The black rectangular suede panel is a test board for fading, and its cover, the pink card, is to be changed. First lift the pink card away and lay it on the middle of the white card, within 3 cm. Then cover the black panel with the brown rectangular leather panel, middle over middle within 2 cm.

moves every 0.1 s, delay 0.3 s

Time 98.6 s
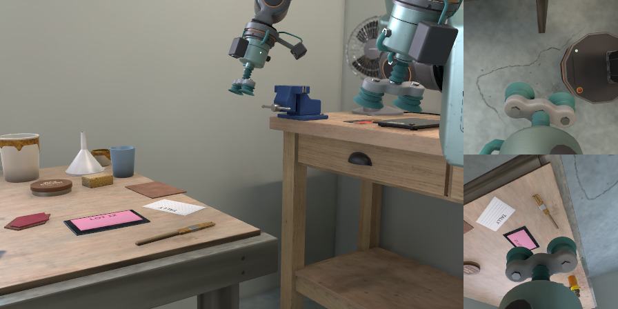C510 R505509485468593482542497410040e563414453 L543507379483594531597509524040e619426339

hold
R495502500
R487505499501499500500
R475511498503493500500
R463518499506485500500
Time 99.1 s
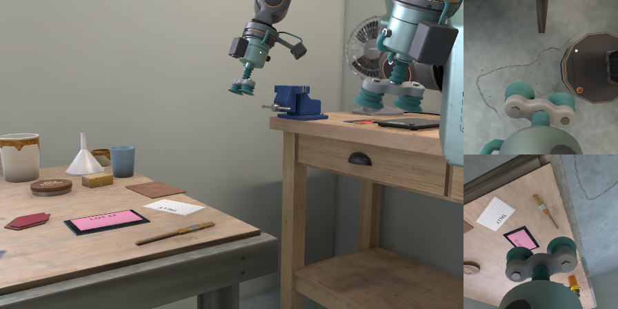C510 R504509485468593482542497410040e563414453 L543507379483594531597509524040e619426339

R454523499510477499500
R448526499512470499500e452528500
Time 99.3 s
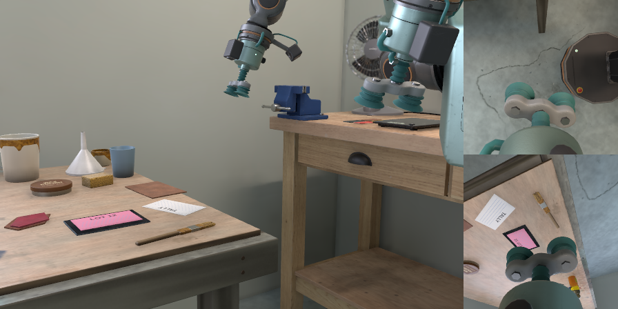C510 R501511484468593482544498410040e560415453 L544507379483594531597509524040e619426339

R446526499513465499500e451533501
R445526499513463499500e453535504
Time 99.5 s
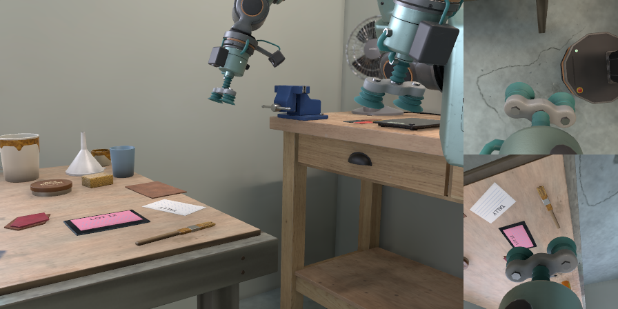C510 R492515484471594483556502417040e553418454 L544507379483594531597510524040e619426339

R447527499512463498500e456537507
R448529499510463497500e458541509
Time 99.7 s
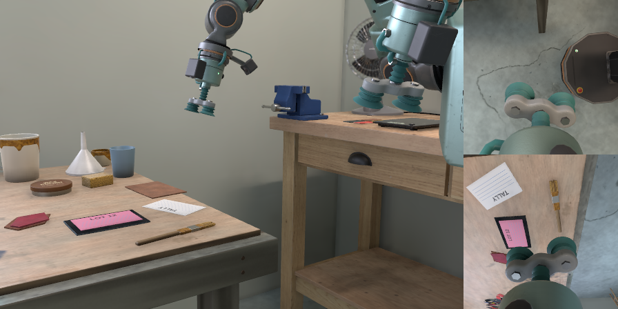C510 R481521484476596486573508433040e543424454 L543508379483594531597510524040e619426339

R449532499509463497500
R451535498509462497500
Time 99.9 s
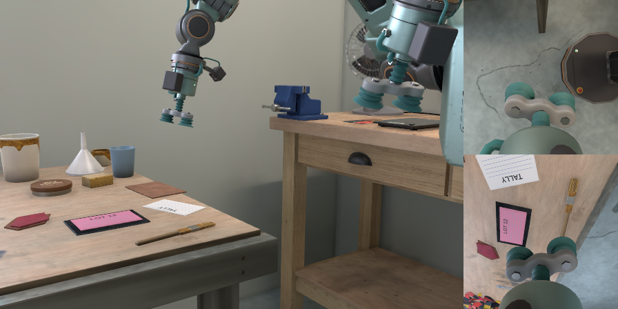C510 R470526484481598489589512456040e533431455 L543507379483594531597510524040e619426339

R455540498508462496500
R460546498506462495500
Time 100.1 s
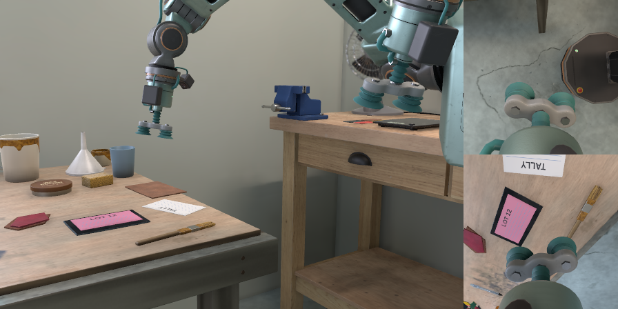C510 R459533484487599492598512482040e524440457 L543507379483594531597510524040e619426339

R469549500505467496500
R478550501503474497500
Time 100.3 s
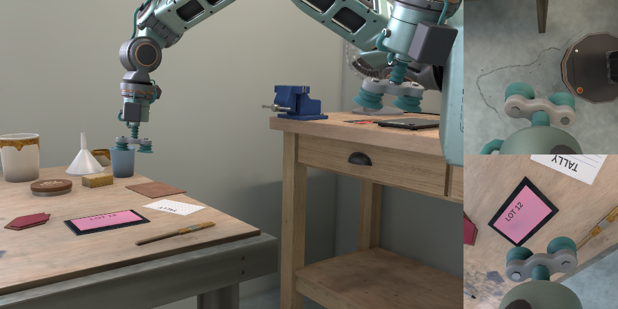C510 R449540484492600495599509510040e515450461 L543508379483594531597510524040e619426339

R487542500502483498500
R495530500501492500500
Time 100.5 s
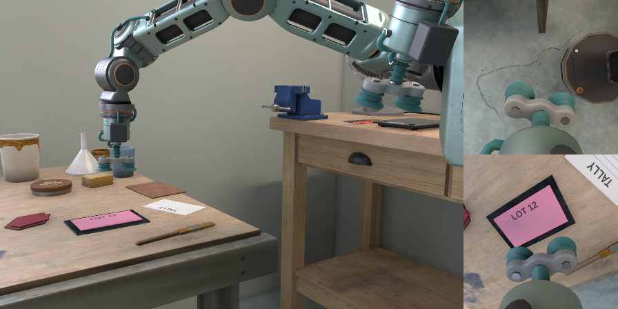C510 R441551484497600498593503537040e508462466 L543508379483594531597510524040e620426339

R499517500500497500500
R500506499
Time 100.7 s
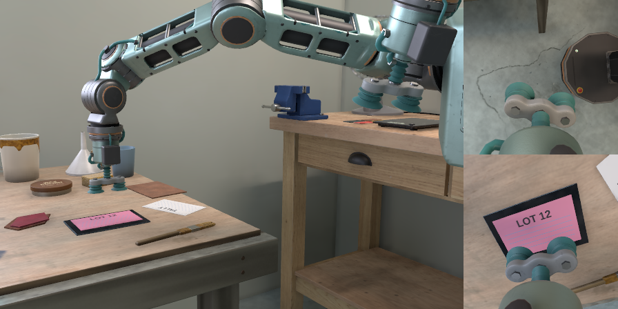C510 R437561484500600500586500552040e503474471 L543508379483594531597509524040e619426339

R500501500
hold
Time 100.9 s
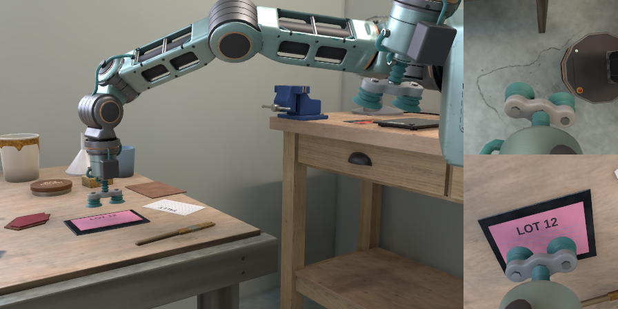C510 R436567484500600501583499555040e501480473 L543507379483594531597509524040e619426339

hold
R500504500
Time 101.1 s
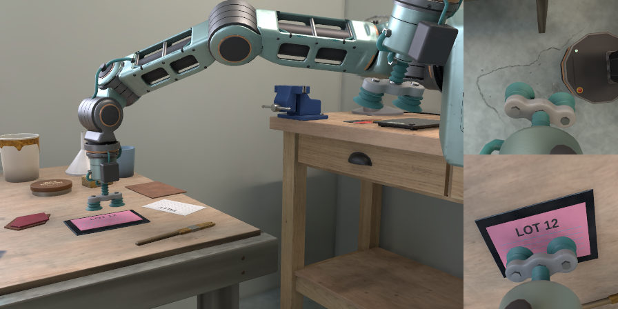C510 R436567484501600501583499556040e501482474 L543507379483594531597509524040e619426339

R500510499
R500514499e498513499
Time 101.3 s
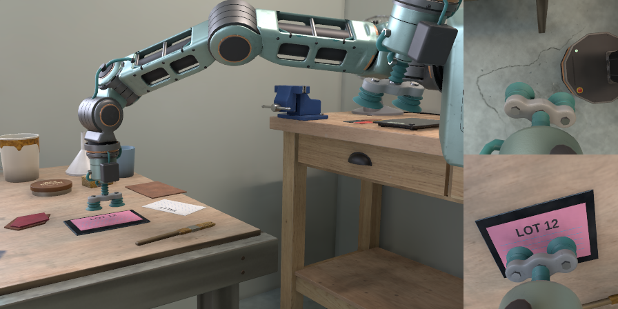C510 R436567484501600500583499556040e501481474 L543507379483594531597509524040e619426339

R500514500
R500512500
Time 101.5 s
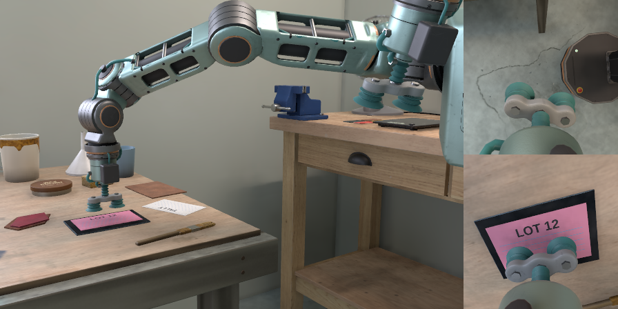C510 R436569484500600500583499556040e501482474 L543507379483594531597509524040e619426339

R500508500
R500505500500500501500
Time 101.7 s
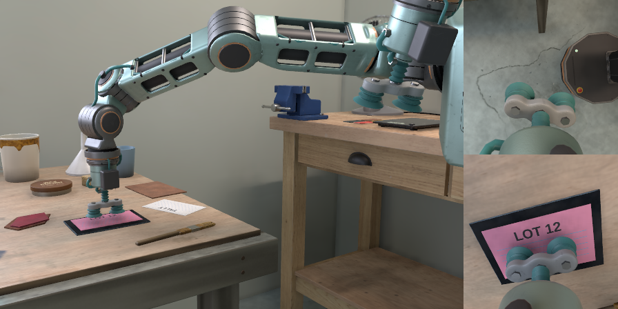C510 R436572484500600501583499556040e501484474 L543507379483594531597509524040e619426339

hold
hold
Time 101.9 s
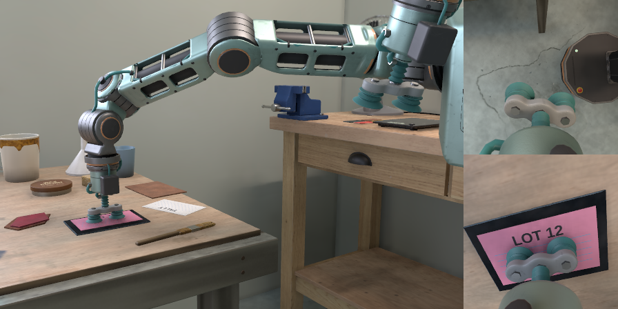C510 R436574484501600501583499556040e500487475 L543508379483594531597509524040e619426339

R501500500500500500460
hold
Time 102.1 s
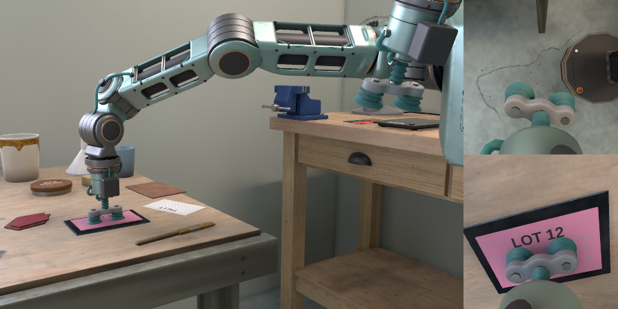C510 R436575484500600501583500556040e500488474 L543507379483594531597509524040e619426339

R500500500
hold
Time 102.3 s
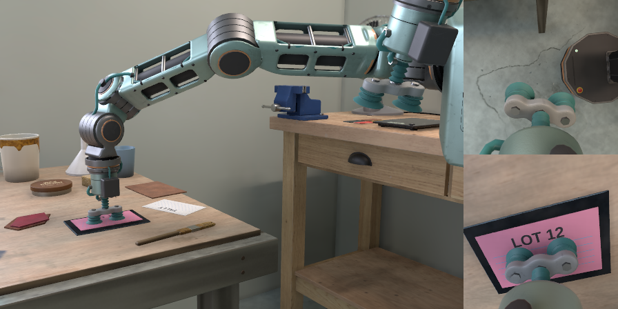C510 R436575484500600501583500556040e500487474 L543507379483594531597509524040e619426339

hold
hold
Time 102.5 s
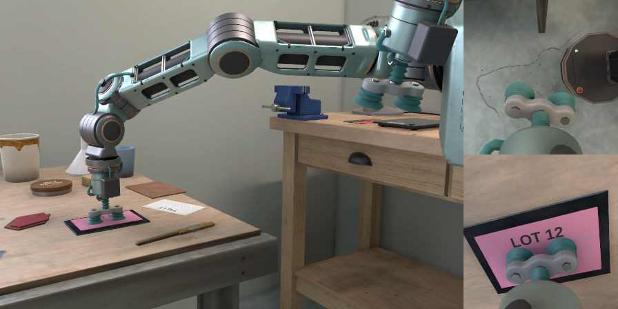C510 R436575484500600501583500556000e501487474 L543507379483594531597509524040e619426339

hold
hold
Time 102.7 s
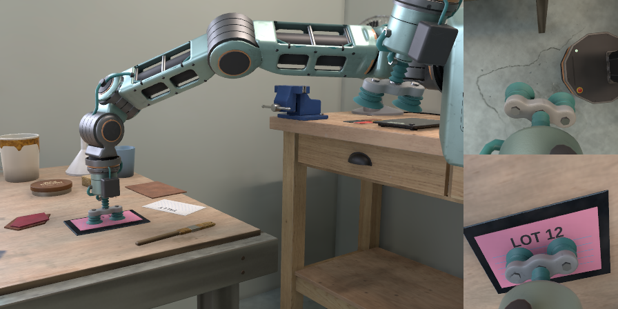C510 R436575484500600501583500556000e500487474 L543507379483594531597509524040e619426339

R501492500
R502482501500502500500
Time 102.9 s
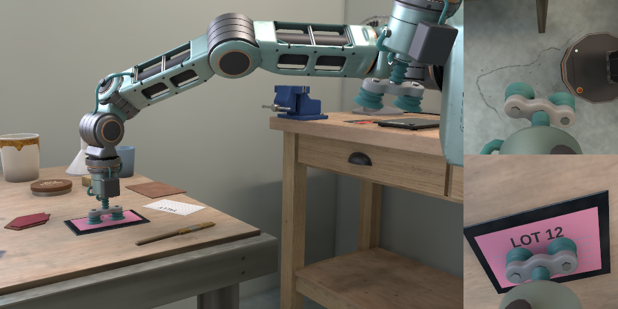C510 R436575484500600501583500556000e500487474 L543507379483594531597509524040e619426339

R509471506500512500500
R517466514500523500500
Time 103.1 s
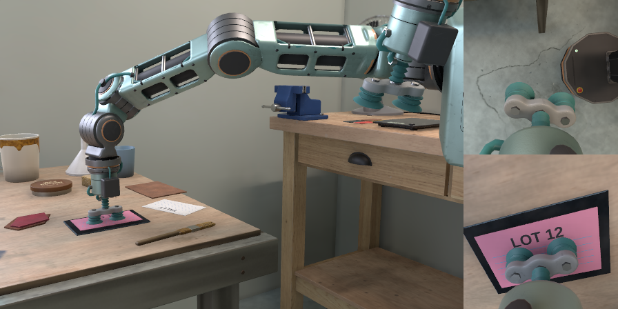C510 R436575484500600501583500556000e500487474 L543507379483594531597509524040e619426339

R527471525500533499500
R535483533500540499500e510466494
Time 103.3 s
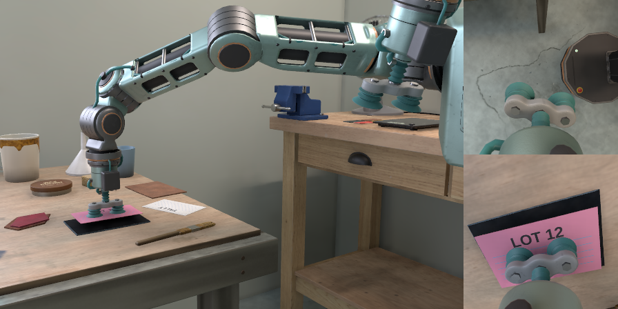C510 R437570484500600500585500553000e501484473 L543508379483594531597509524040e619426339

R539494537500544499500e509473496
R539501535500543499500e507479501
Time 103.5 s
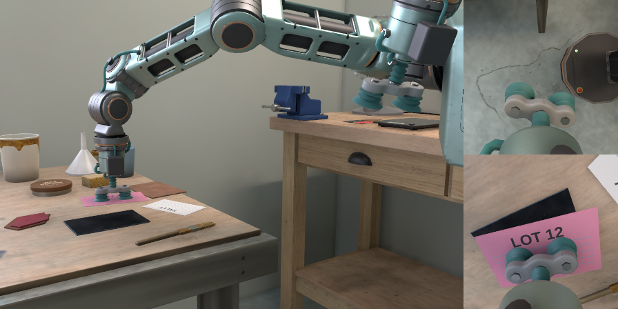C510 R441563488499600500594501535000e503476471 L543508379483594531597509524040e619426339

R539509533500541499500
R536514530501537499500
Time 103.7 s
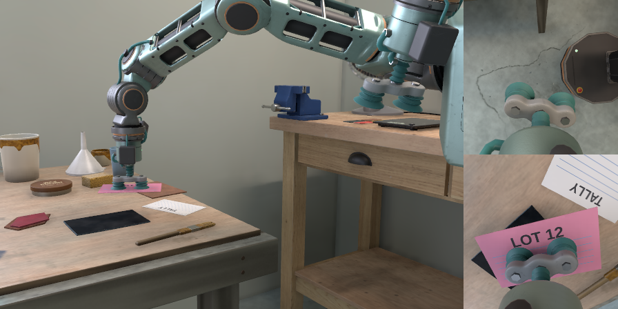C510 R449560495500600500600500505000e505468469 L543507379483594531597509524040e619426339

R525517521501524500500
R513518512501511500500
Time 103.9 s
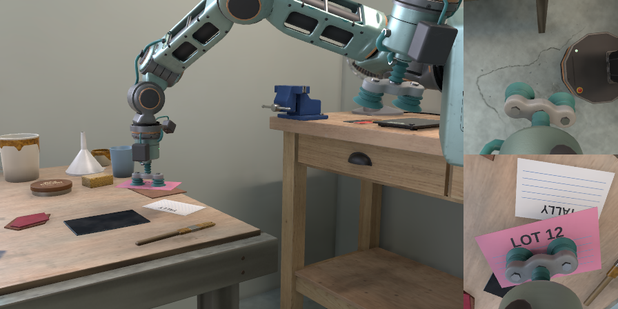C510 R457561502500600499596500474000e506463470 L543508379483594531597509523040e619426339

R504512505
R501504501
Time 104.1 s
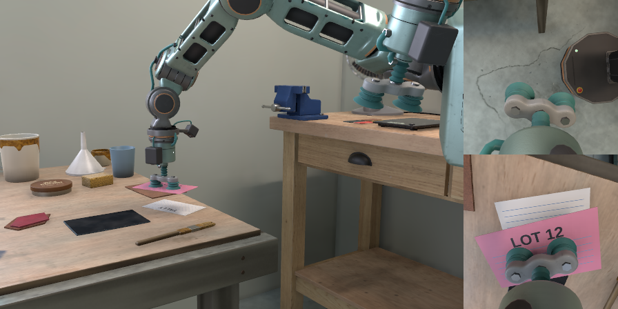C510 R464564508500600500587500450000e507461472 L543507379483594531597509524040e619426339

hold
hold
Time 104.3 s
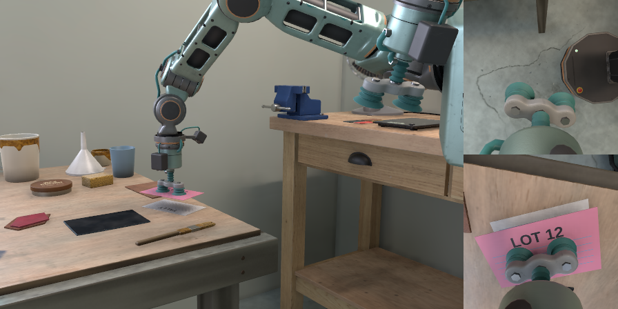C510 R466568510500600500584500446000e506462473 L543507379483594531597509524040e619426339

R501506500
R502512500 L500500500
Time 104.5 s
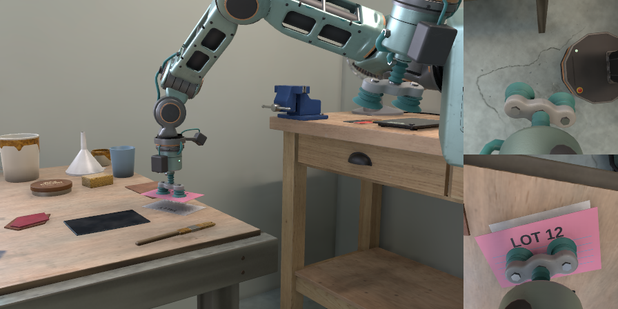C510 R466568510500600500584500446000e506463473 L543508379483594531597509524040e619426339

R501514500500501500500
R501512500
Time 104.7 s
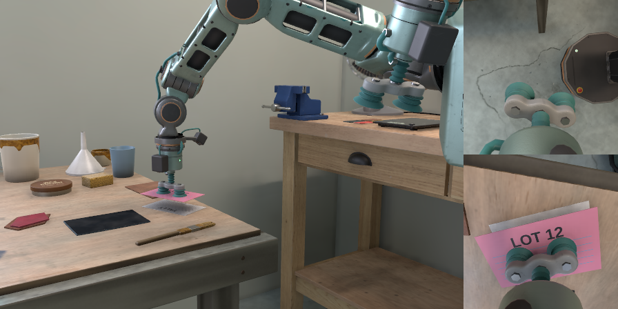C510 R466568510500600500584500446000e506463473 L543507379483594531597509524040e619426339

R500509500
R500506499499500500530
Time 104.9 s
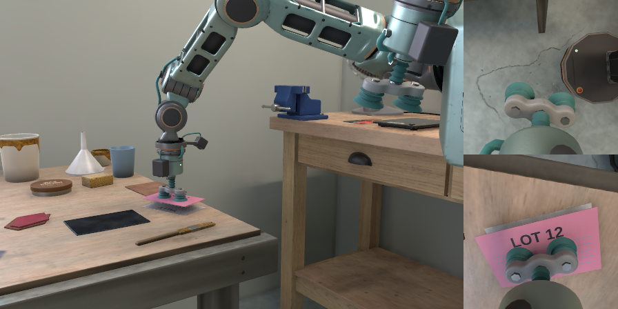C510 R467571510500600500584500446000e505464473 L543508379483594531597509524040e619426339

R500504499
R500501500500500500500
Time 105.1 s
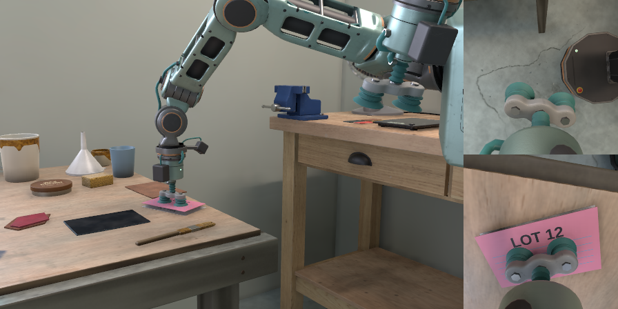C510 R467574510501600500584500445000e505466474 L543507379483594531597509524040e619426339

hold
hold
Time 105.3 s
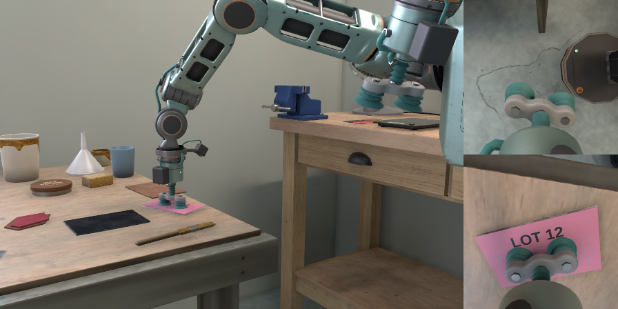C510 R467575509501600500584499445000e504467474 L543507379483594531597509524040e619426339

hold
R501492500e501498497
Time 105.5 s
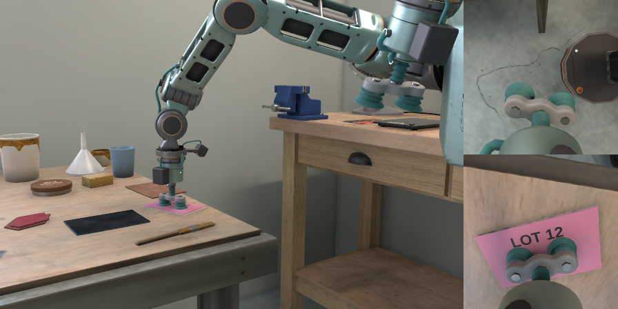C510 R467575509500600500584500445040e504467474 L543507379483594531597509524040e619426339

R500483502
R496473510500503500500
R491467520500506500500
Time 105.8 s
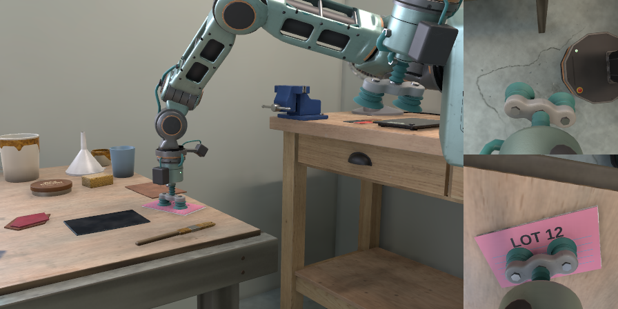C510 R467575510501600500584500445040e504467474 L543507379483594531597509524040e619426339

R485473537500509500500
R480484551500511500500
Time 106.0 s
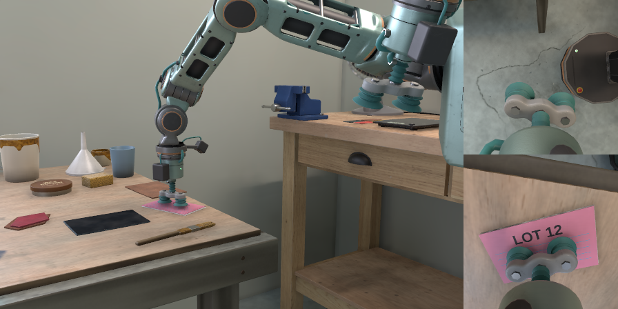C510 R467572510501600500584500445040e505466473 L543508379483594531597509524040e619426339

R477493558500512500500
R476499558500512500500e498520557
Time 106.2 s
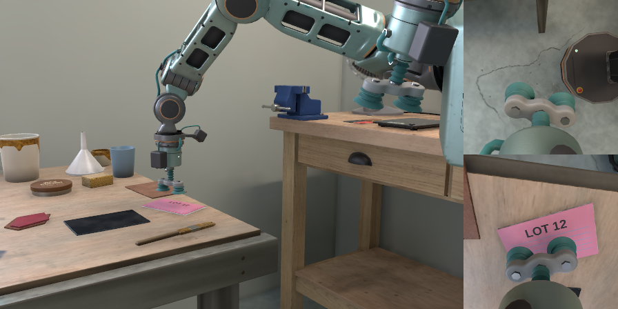C510 R465565514500600500581500442040e506461477 L543508378483594531597509524040e619426339

R478506553500511500500
R482512545500510500500
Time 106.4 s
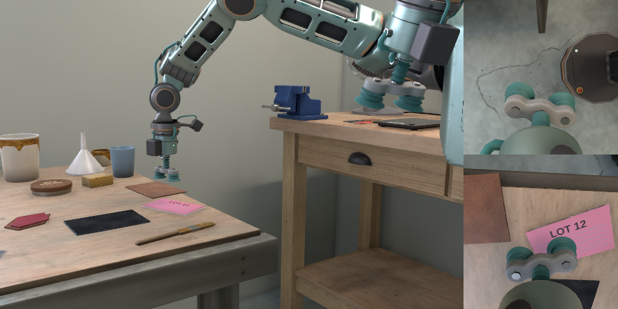C510 R461561524500600500576500436040e506461487 L544507378483594531597509524040e620426339

R488516530500506501500
R493517516501503501500
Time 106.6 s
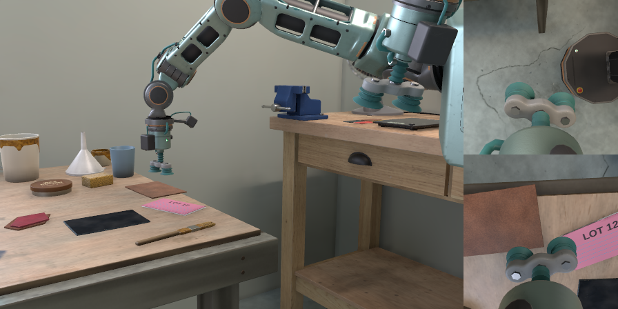C510 R455560536501600500570499429040e505464499 L543507379483594531597509524040e620426339

R497510505
R499503500
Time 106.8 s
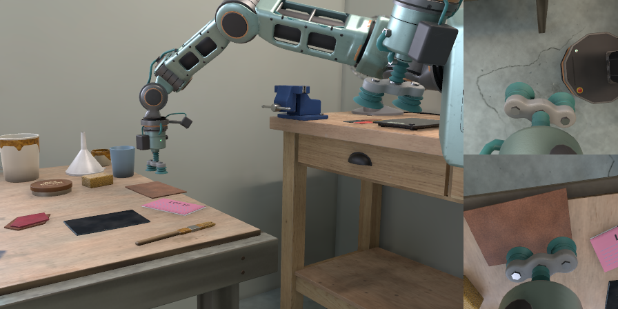C510 R451563546501600499565499424040e506471511 L543507379483594531597509524040e620426339

hold
hold
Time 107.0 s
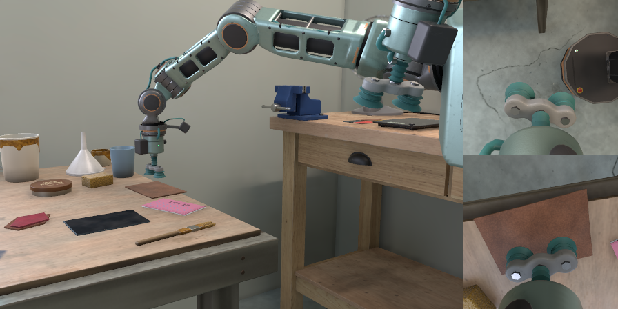C510 R450566551501600500563499422040e506476515 L543507379483594531597509524040e620426339

R500506500
R500513500
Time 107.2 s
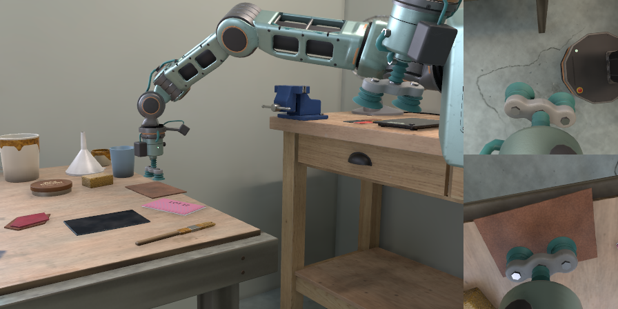C510 R449567551501600500563499422040e506477515 L543507379483594531597509524040e620426339

R501516500
R501516500
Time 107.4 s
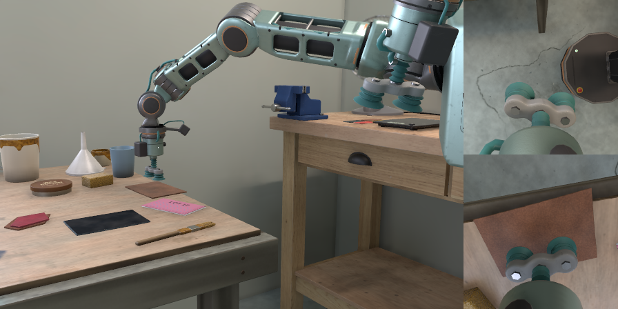C510 R449567551501600500563500422040e506477515 L543507379483594531597509524040e620426339

R500512499
R499508500
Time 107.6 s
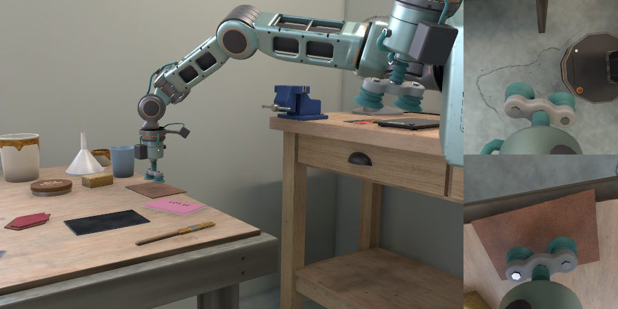C510 R449570551501600500563500422040e506478516 L543507379483594531597509524040e620426339

R500504500
hold
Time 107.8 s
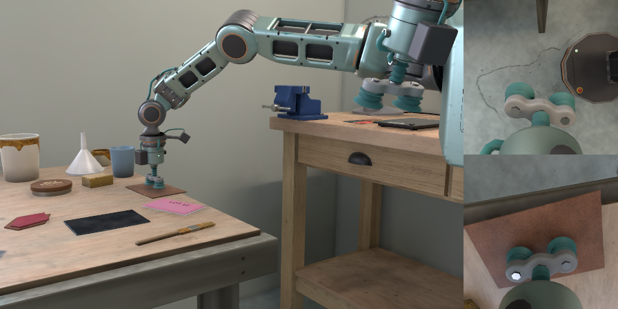C510 R450573551501600500563500422040e505481516 L543507379483594531597509524040e620426339

R500501500499500500500
R500501500499500500460
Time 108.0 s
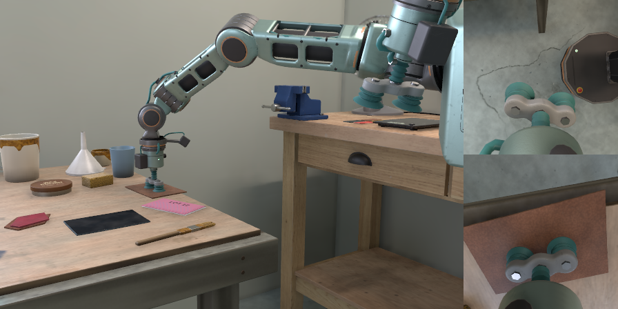C510 R449575551501600500563500422040e505482516 L543507379483594531597509524040e620426339

hold
R500500500
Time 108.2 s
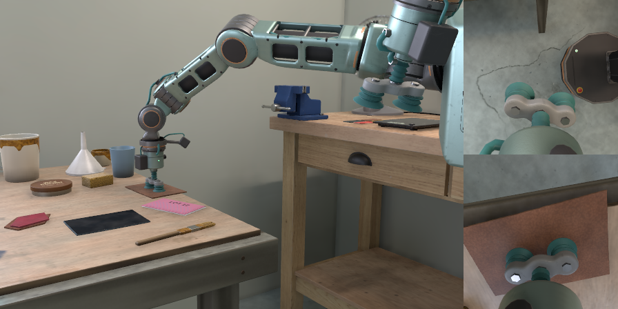C510 R449576551501600500563500422040e505483516 L543507379483594531597509524040e620426339

hold
hold
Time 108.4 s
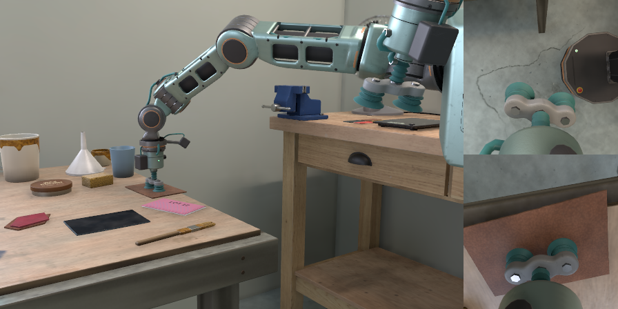C510 R449576551501600499563499422040e505483517 L543507379483594531597509524040e620426339

hold
hold
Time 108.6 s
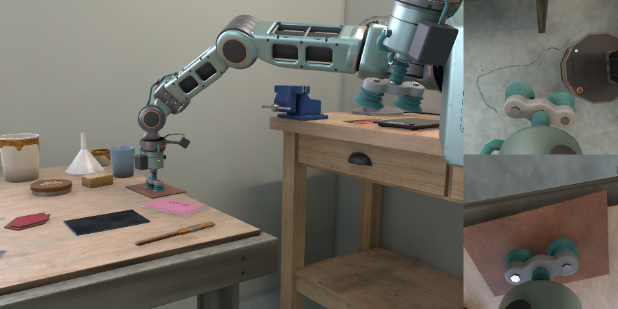C510 R449576551501600499563499422000e505483517 L543507379483594531597509524040e620426339

hold
R500492500
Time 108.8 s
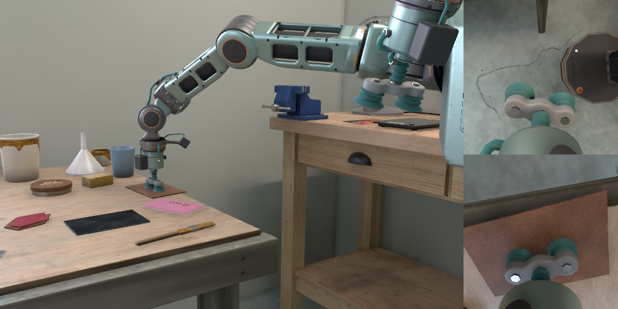C510 R449576551501600499563499422000e505483517 L543507379483594531597509524040e620426339

R500483498500499500500
R499472490500493500500
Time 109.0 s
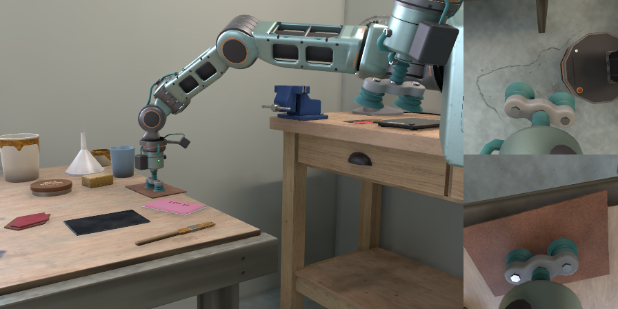C510 R449576551501600499563499422000e505483517 L544507379483594531597509524040e620426339

R496466480500486500500e498476479
R492471462500475500500e495480466
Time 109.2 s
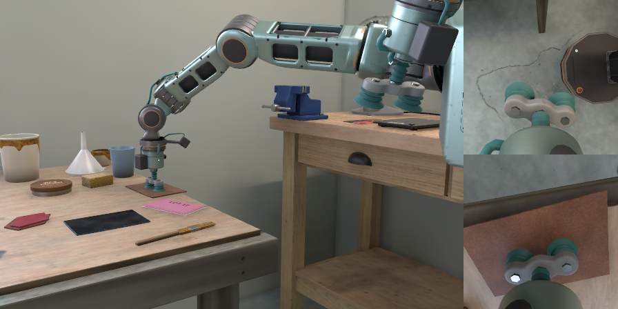C510 R449575551500600499563499422000e506482517 L543507379483594531597509524040e620426339

R490482447500466499500e493488457
R488492440500461499500e493497453
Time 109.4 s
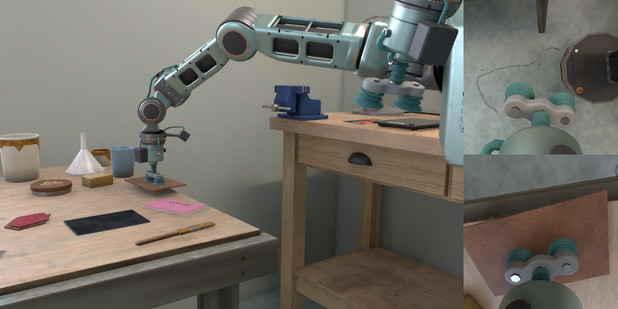C510 R449569549500600499566499425000e506477515 L543507379483594531597509524040e620426339

R487498439500461499500
R487499440500461500500
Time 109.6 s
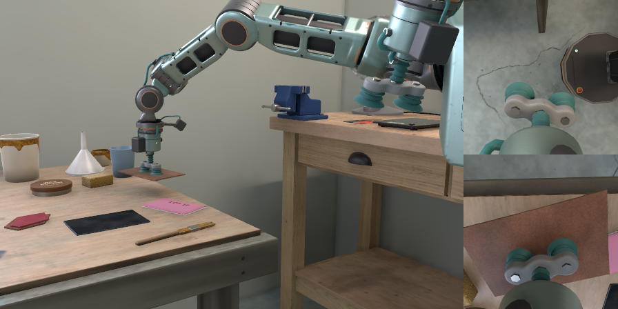C510 R448562542500600500578500437000e505473508 L544507379483594531597509524040e619426339

R488498439499461500500
R489500439499461500500
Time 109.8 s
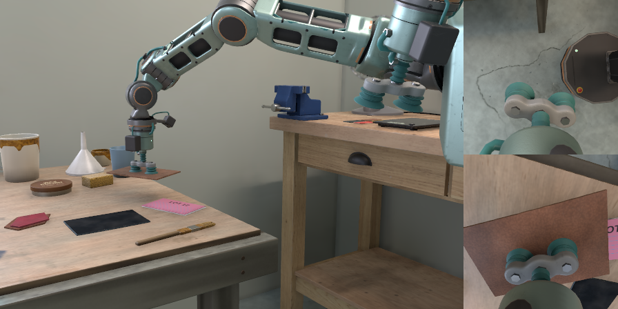C510 R446560529500600500592500461000e503472497 L544508379483594531597509524040e619426339

R488502440499462500500
R489508445500467500500
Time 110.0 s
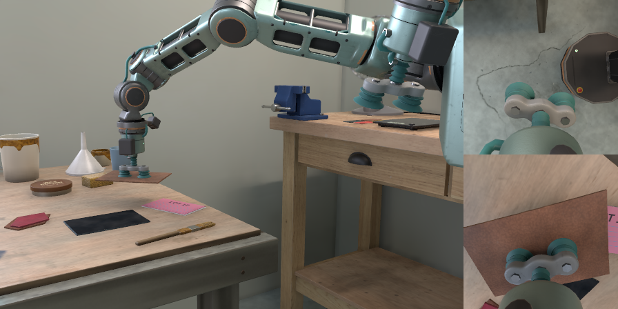C510 R443560516500600501599500490000e502472488 L543507379483594531597509524040e619426339

R491512453500474500500
R494516468499484500500
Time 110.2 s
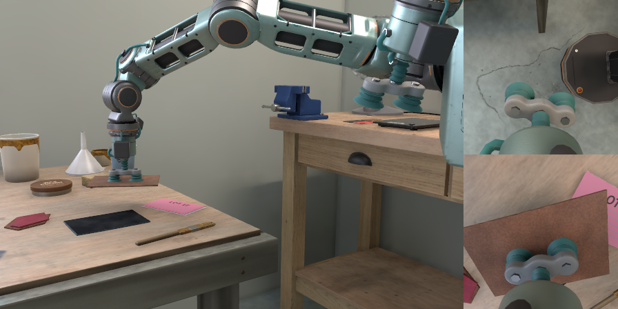C510 R441560504500600500598500518000e502474481 L544507379483594531597509524040e619426339

R497516485499494500500
R499511496
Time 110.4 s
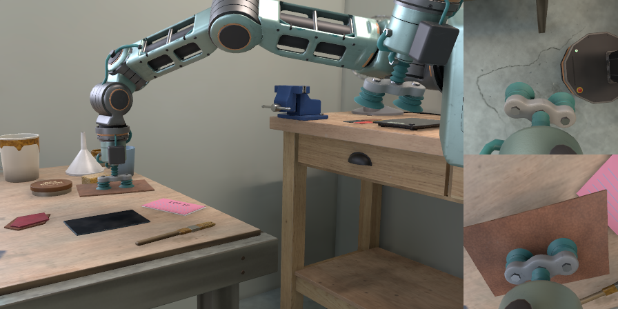C510 R438561492500600501590500543000e502477475 L544507379483594531597509524040e620426339

Re499507499
hold
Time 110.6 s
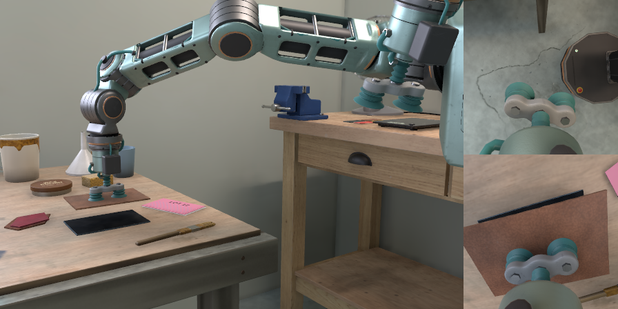C510 R437564484500600501584499555000e501480473 L543508378483594531597509524040e620426339

hold
R499506503
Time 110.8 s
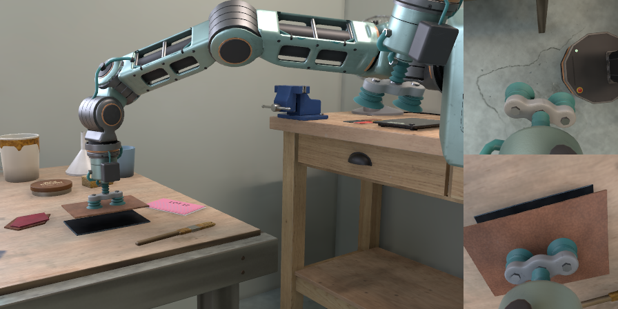C510 R436567483500600500583500555000e501482473 L543507379483594531597509524040e620426339

R498513506
R499515505
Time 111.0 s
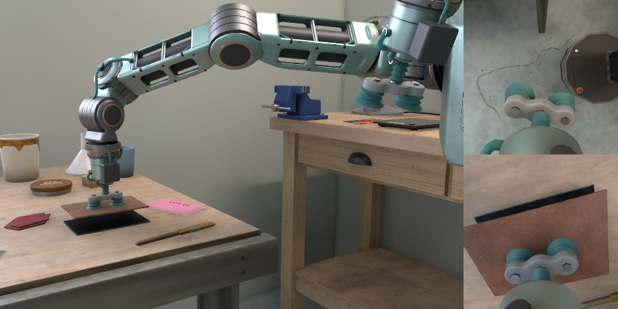C510 R437567483500600500583500555000e501483472 L543507379483594531597509524040e619426339

R500514502
R500511501
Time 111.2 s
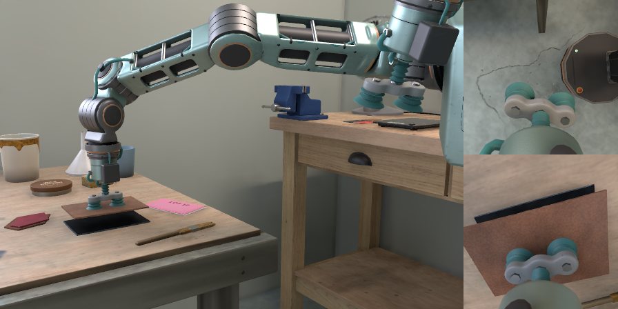C510 R436568483500600500583500555000e501484473 L544507378483594531597509524040e619426339

R500508501501500500530
hold
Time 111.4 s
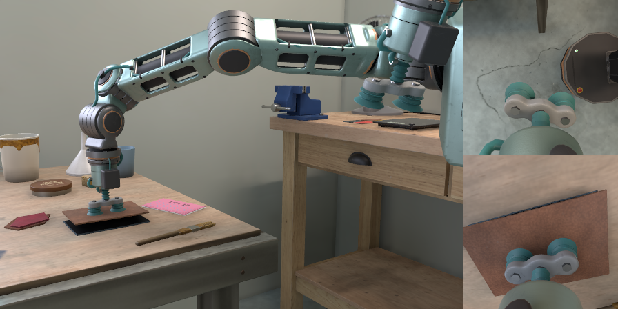C510 R436572484500600500583500555000e500487474 L543507379483594531597509524040e619426339

R500501500
hold
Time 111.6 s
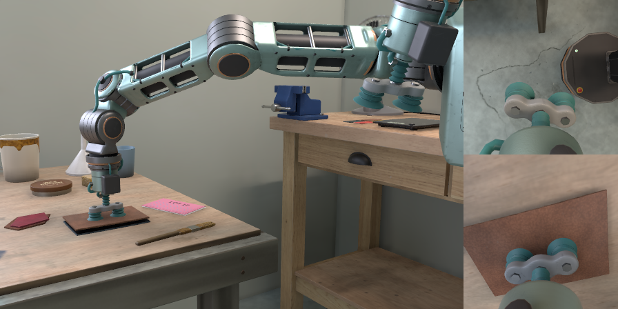C510 R436574484500600500583500555000e500488475 L543507379483594531597509524040e619426339

hold
hold
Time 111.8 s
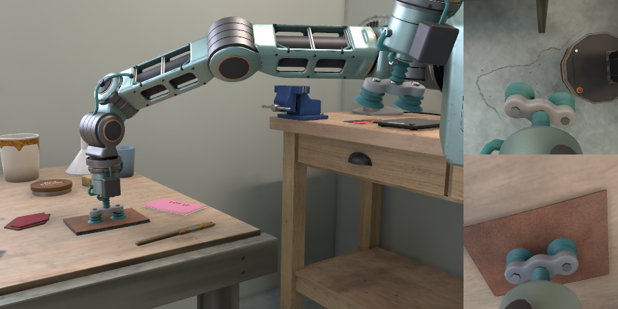C510 R436575485501600501583499555040e500489475 L544507379483594531597509524040e619426339

R500493500
R501484500499500502500
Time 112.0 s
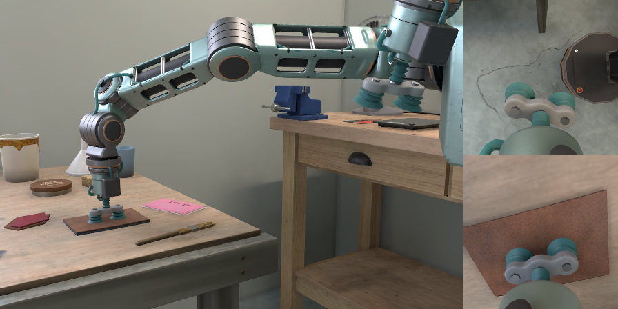C510 R436575485500600501583499555040e500489475 L543507379483594531597509524040e619426339

R502476499499500510500
R503469499500500520500
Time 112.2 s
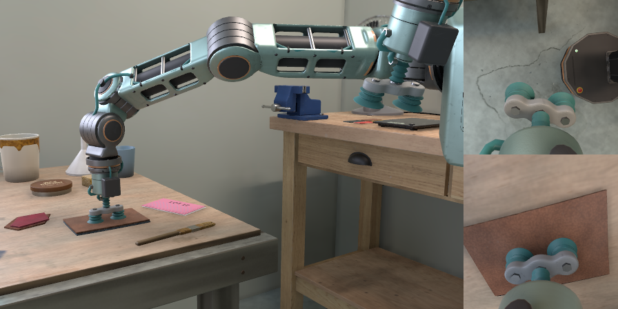C510 R436575485500600501583499555040e500489475 L543507379483594531597509524040e619426339

R504466500500500527500
R506467501500500530500
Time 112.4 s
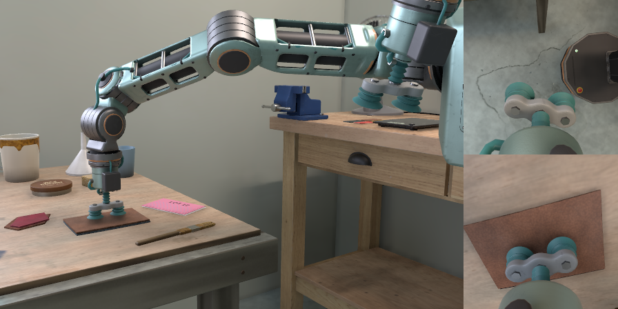C510 R436571485498600500583502555040e501486473 L543508379483594531597509524040e619426339

R508470502500501531500e527482452
R509471502500501532500e526488459
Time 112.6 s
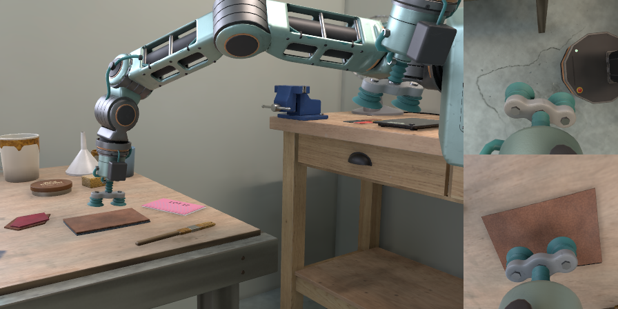C510 R437564484480598499582517555040e504479462 L543508379484594531597509524040e619426339

R510471500500500532500e524491466
R511471499500500530500e520495473
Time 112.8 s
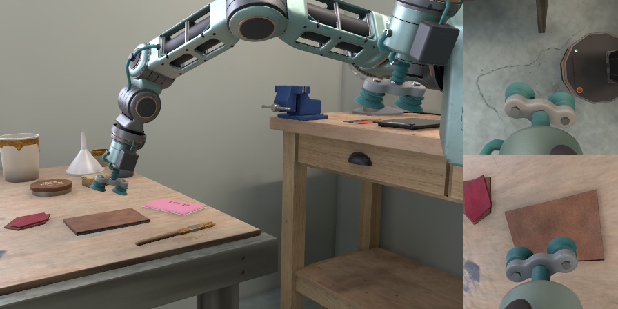C510 R438557485459591499576535555040e510472450 L544507378483594531597509524040e619426339

R512475500500500523500e515498480
R510480500500500515500
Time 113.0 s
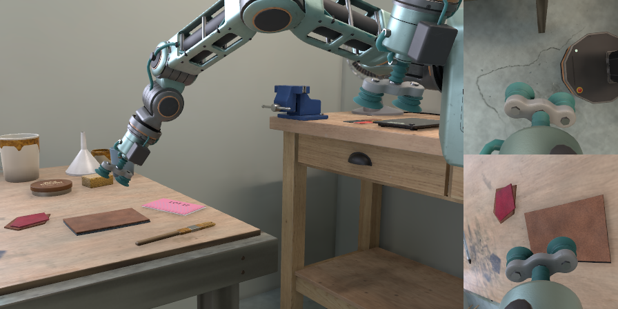C510 R440551485439579499566552554040e515470442 L543508379484594531597509523040e619426339

R505488500500500508500
R502496500
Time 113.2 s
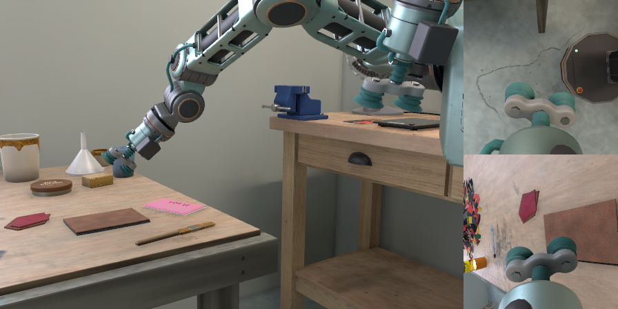C510 R443545485424565499554564555040e520468436 L544507379483594531597509524040e619426339

hold
hold
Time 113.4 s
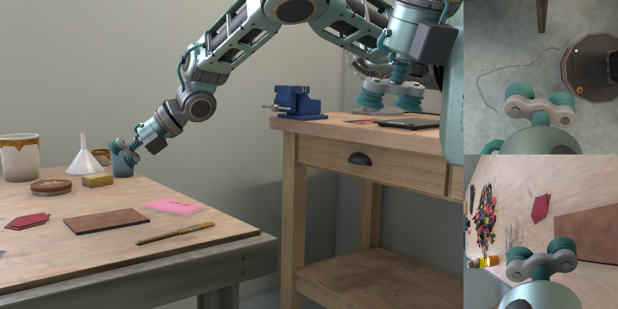C510 R444541485418557499547569555040e522467433 L543507379483594531597509524040e619426339

hold
hold
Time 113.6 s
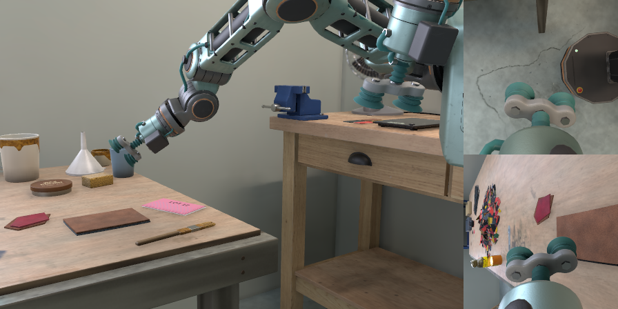C510 R445540485417556499547569555040e523467432 L543507379483594531597509524040e619426339

hold
hold
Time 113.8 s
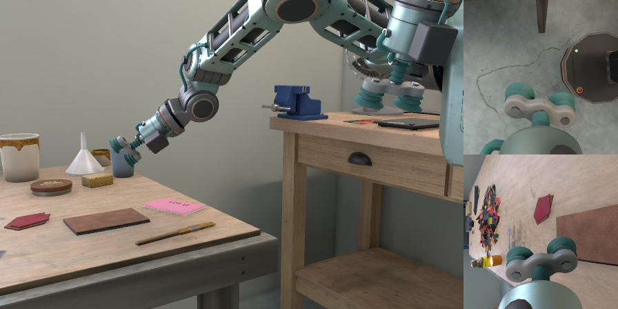C510 R445541485418557499547569555040e523467432 L543507379483594531597509524040e619426339

hold
hold
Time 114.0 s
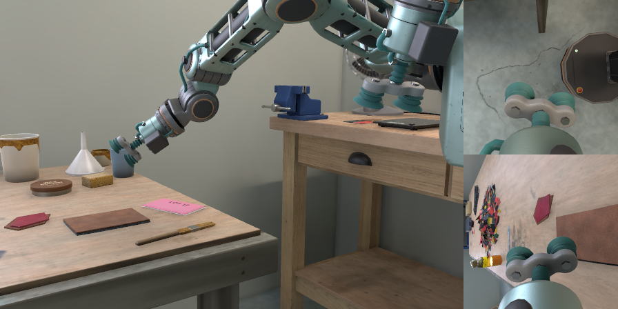C510 R445541485418557499547569555040e523467432 L543507379483594531597509524040e619426339

hold
hold
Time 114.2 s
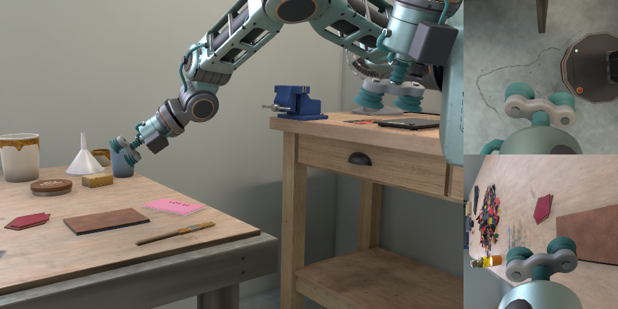C510 R445541485418557499547569555040e523467432 L543507379483594531597509524040e619426339

done
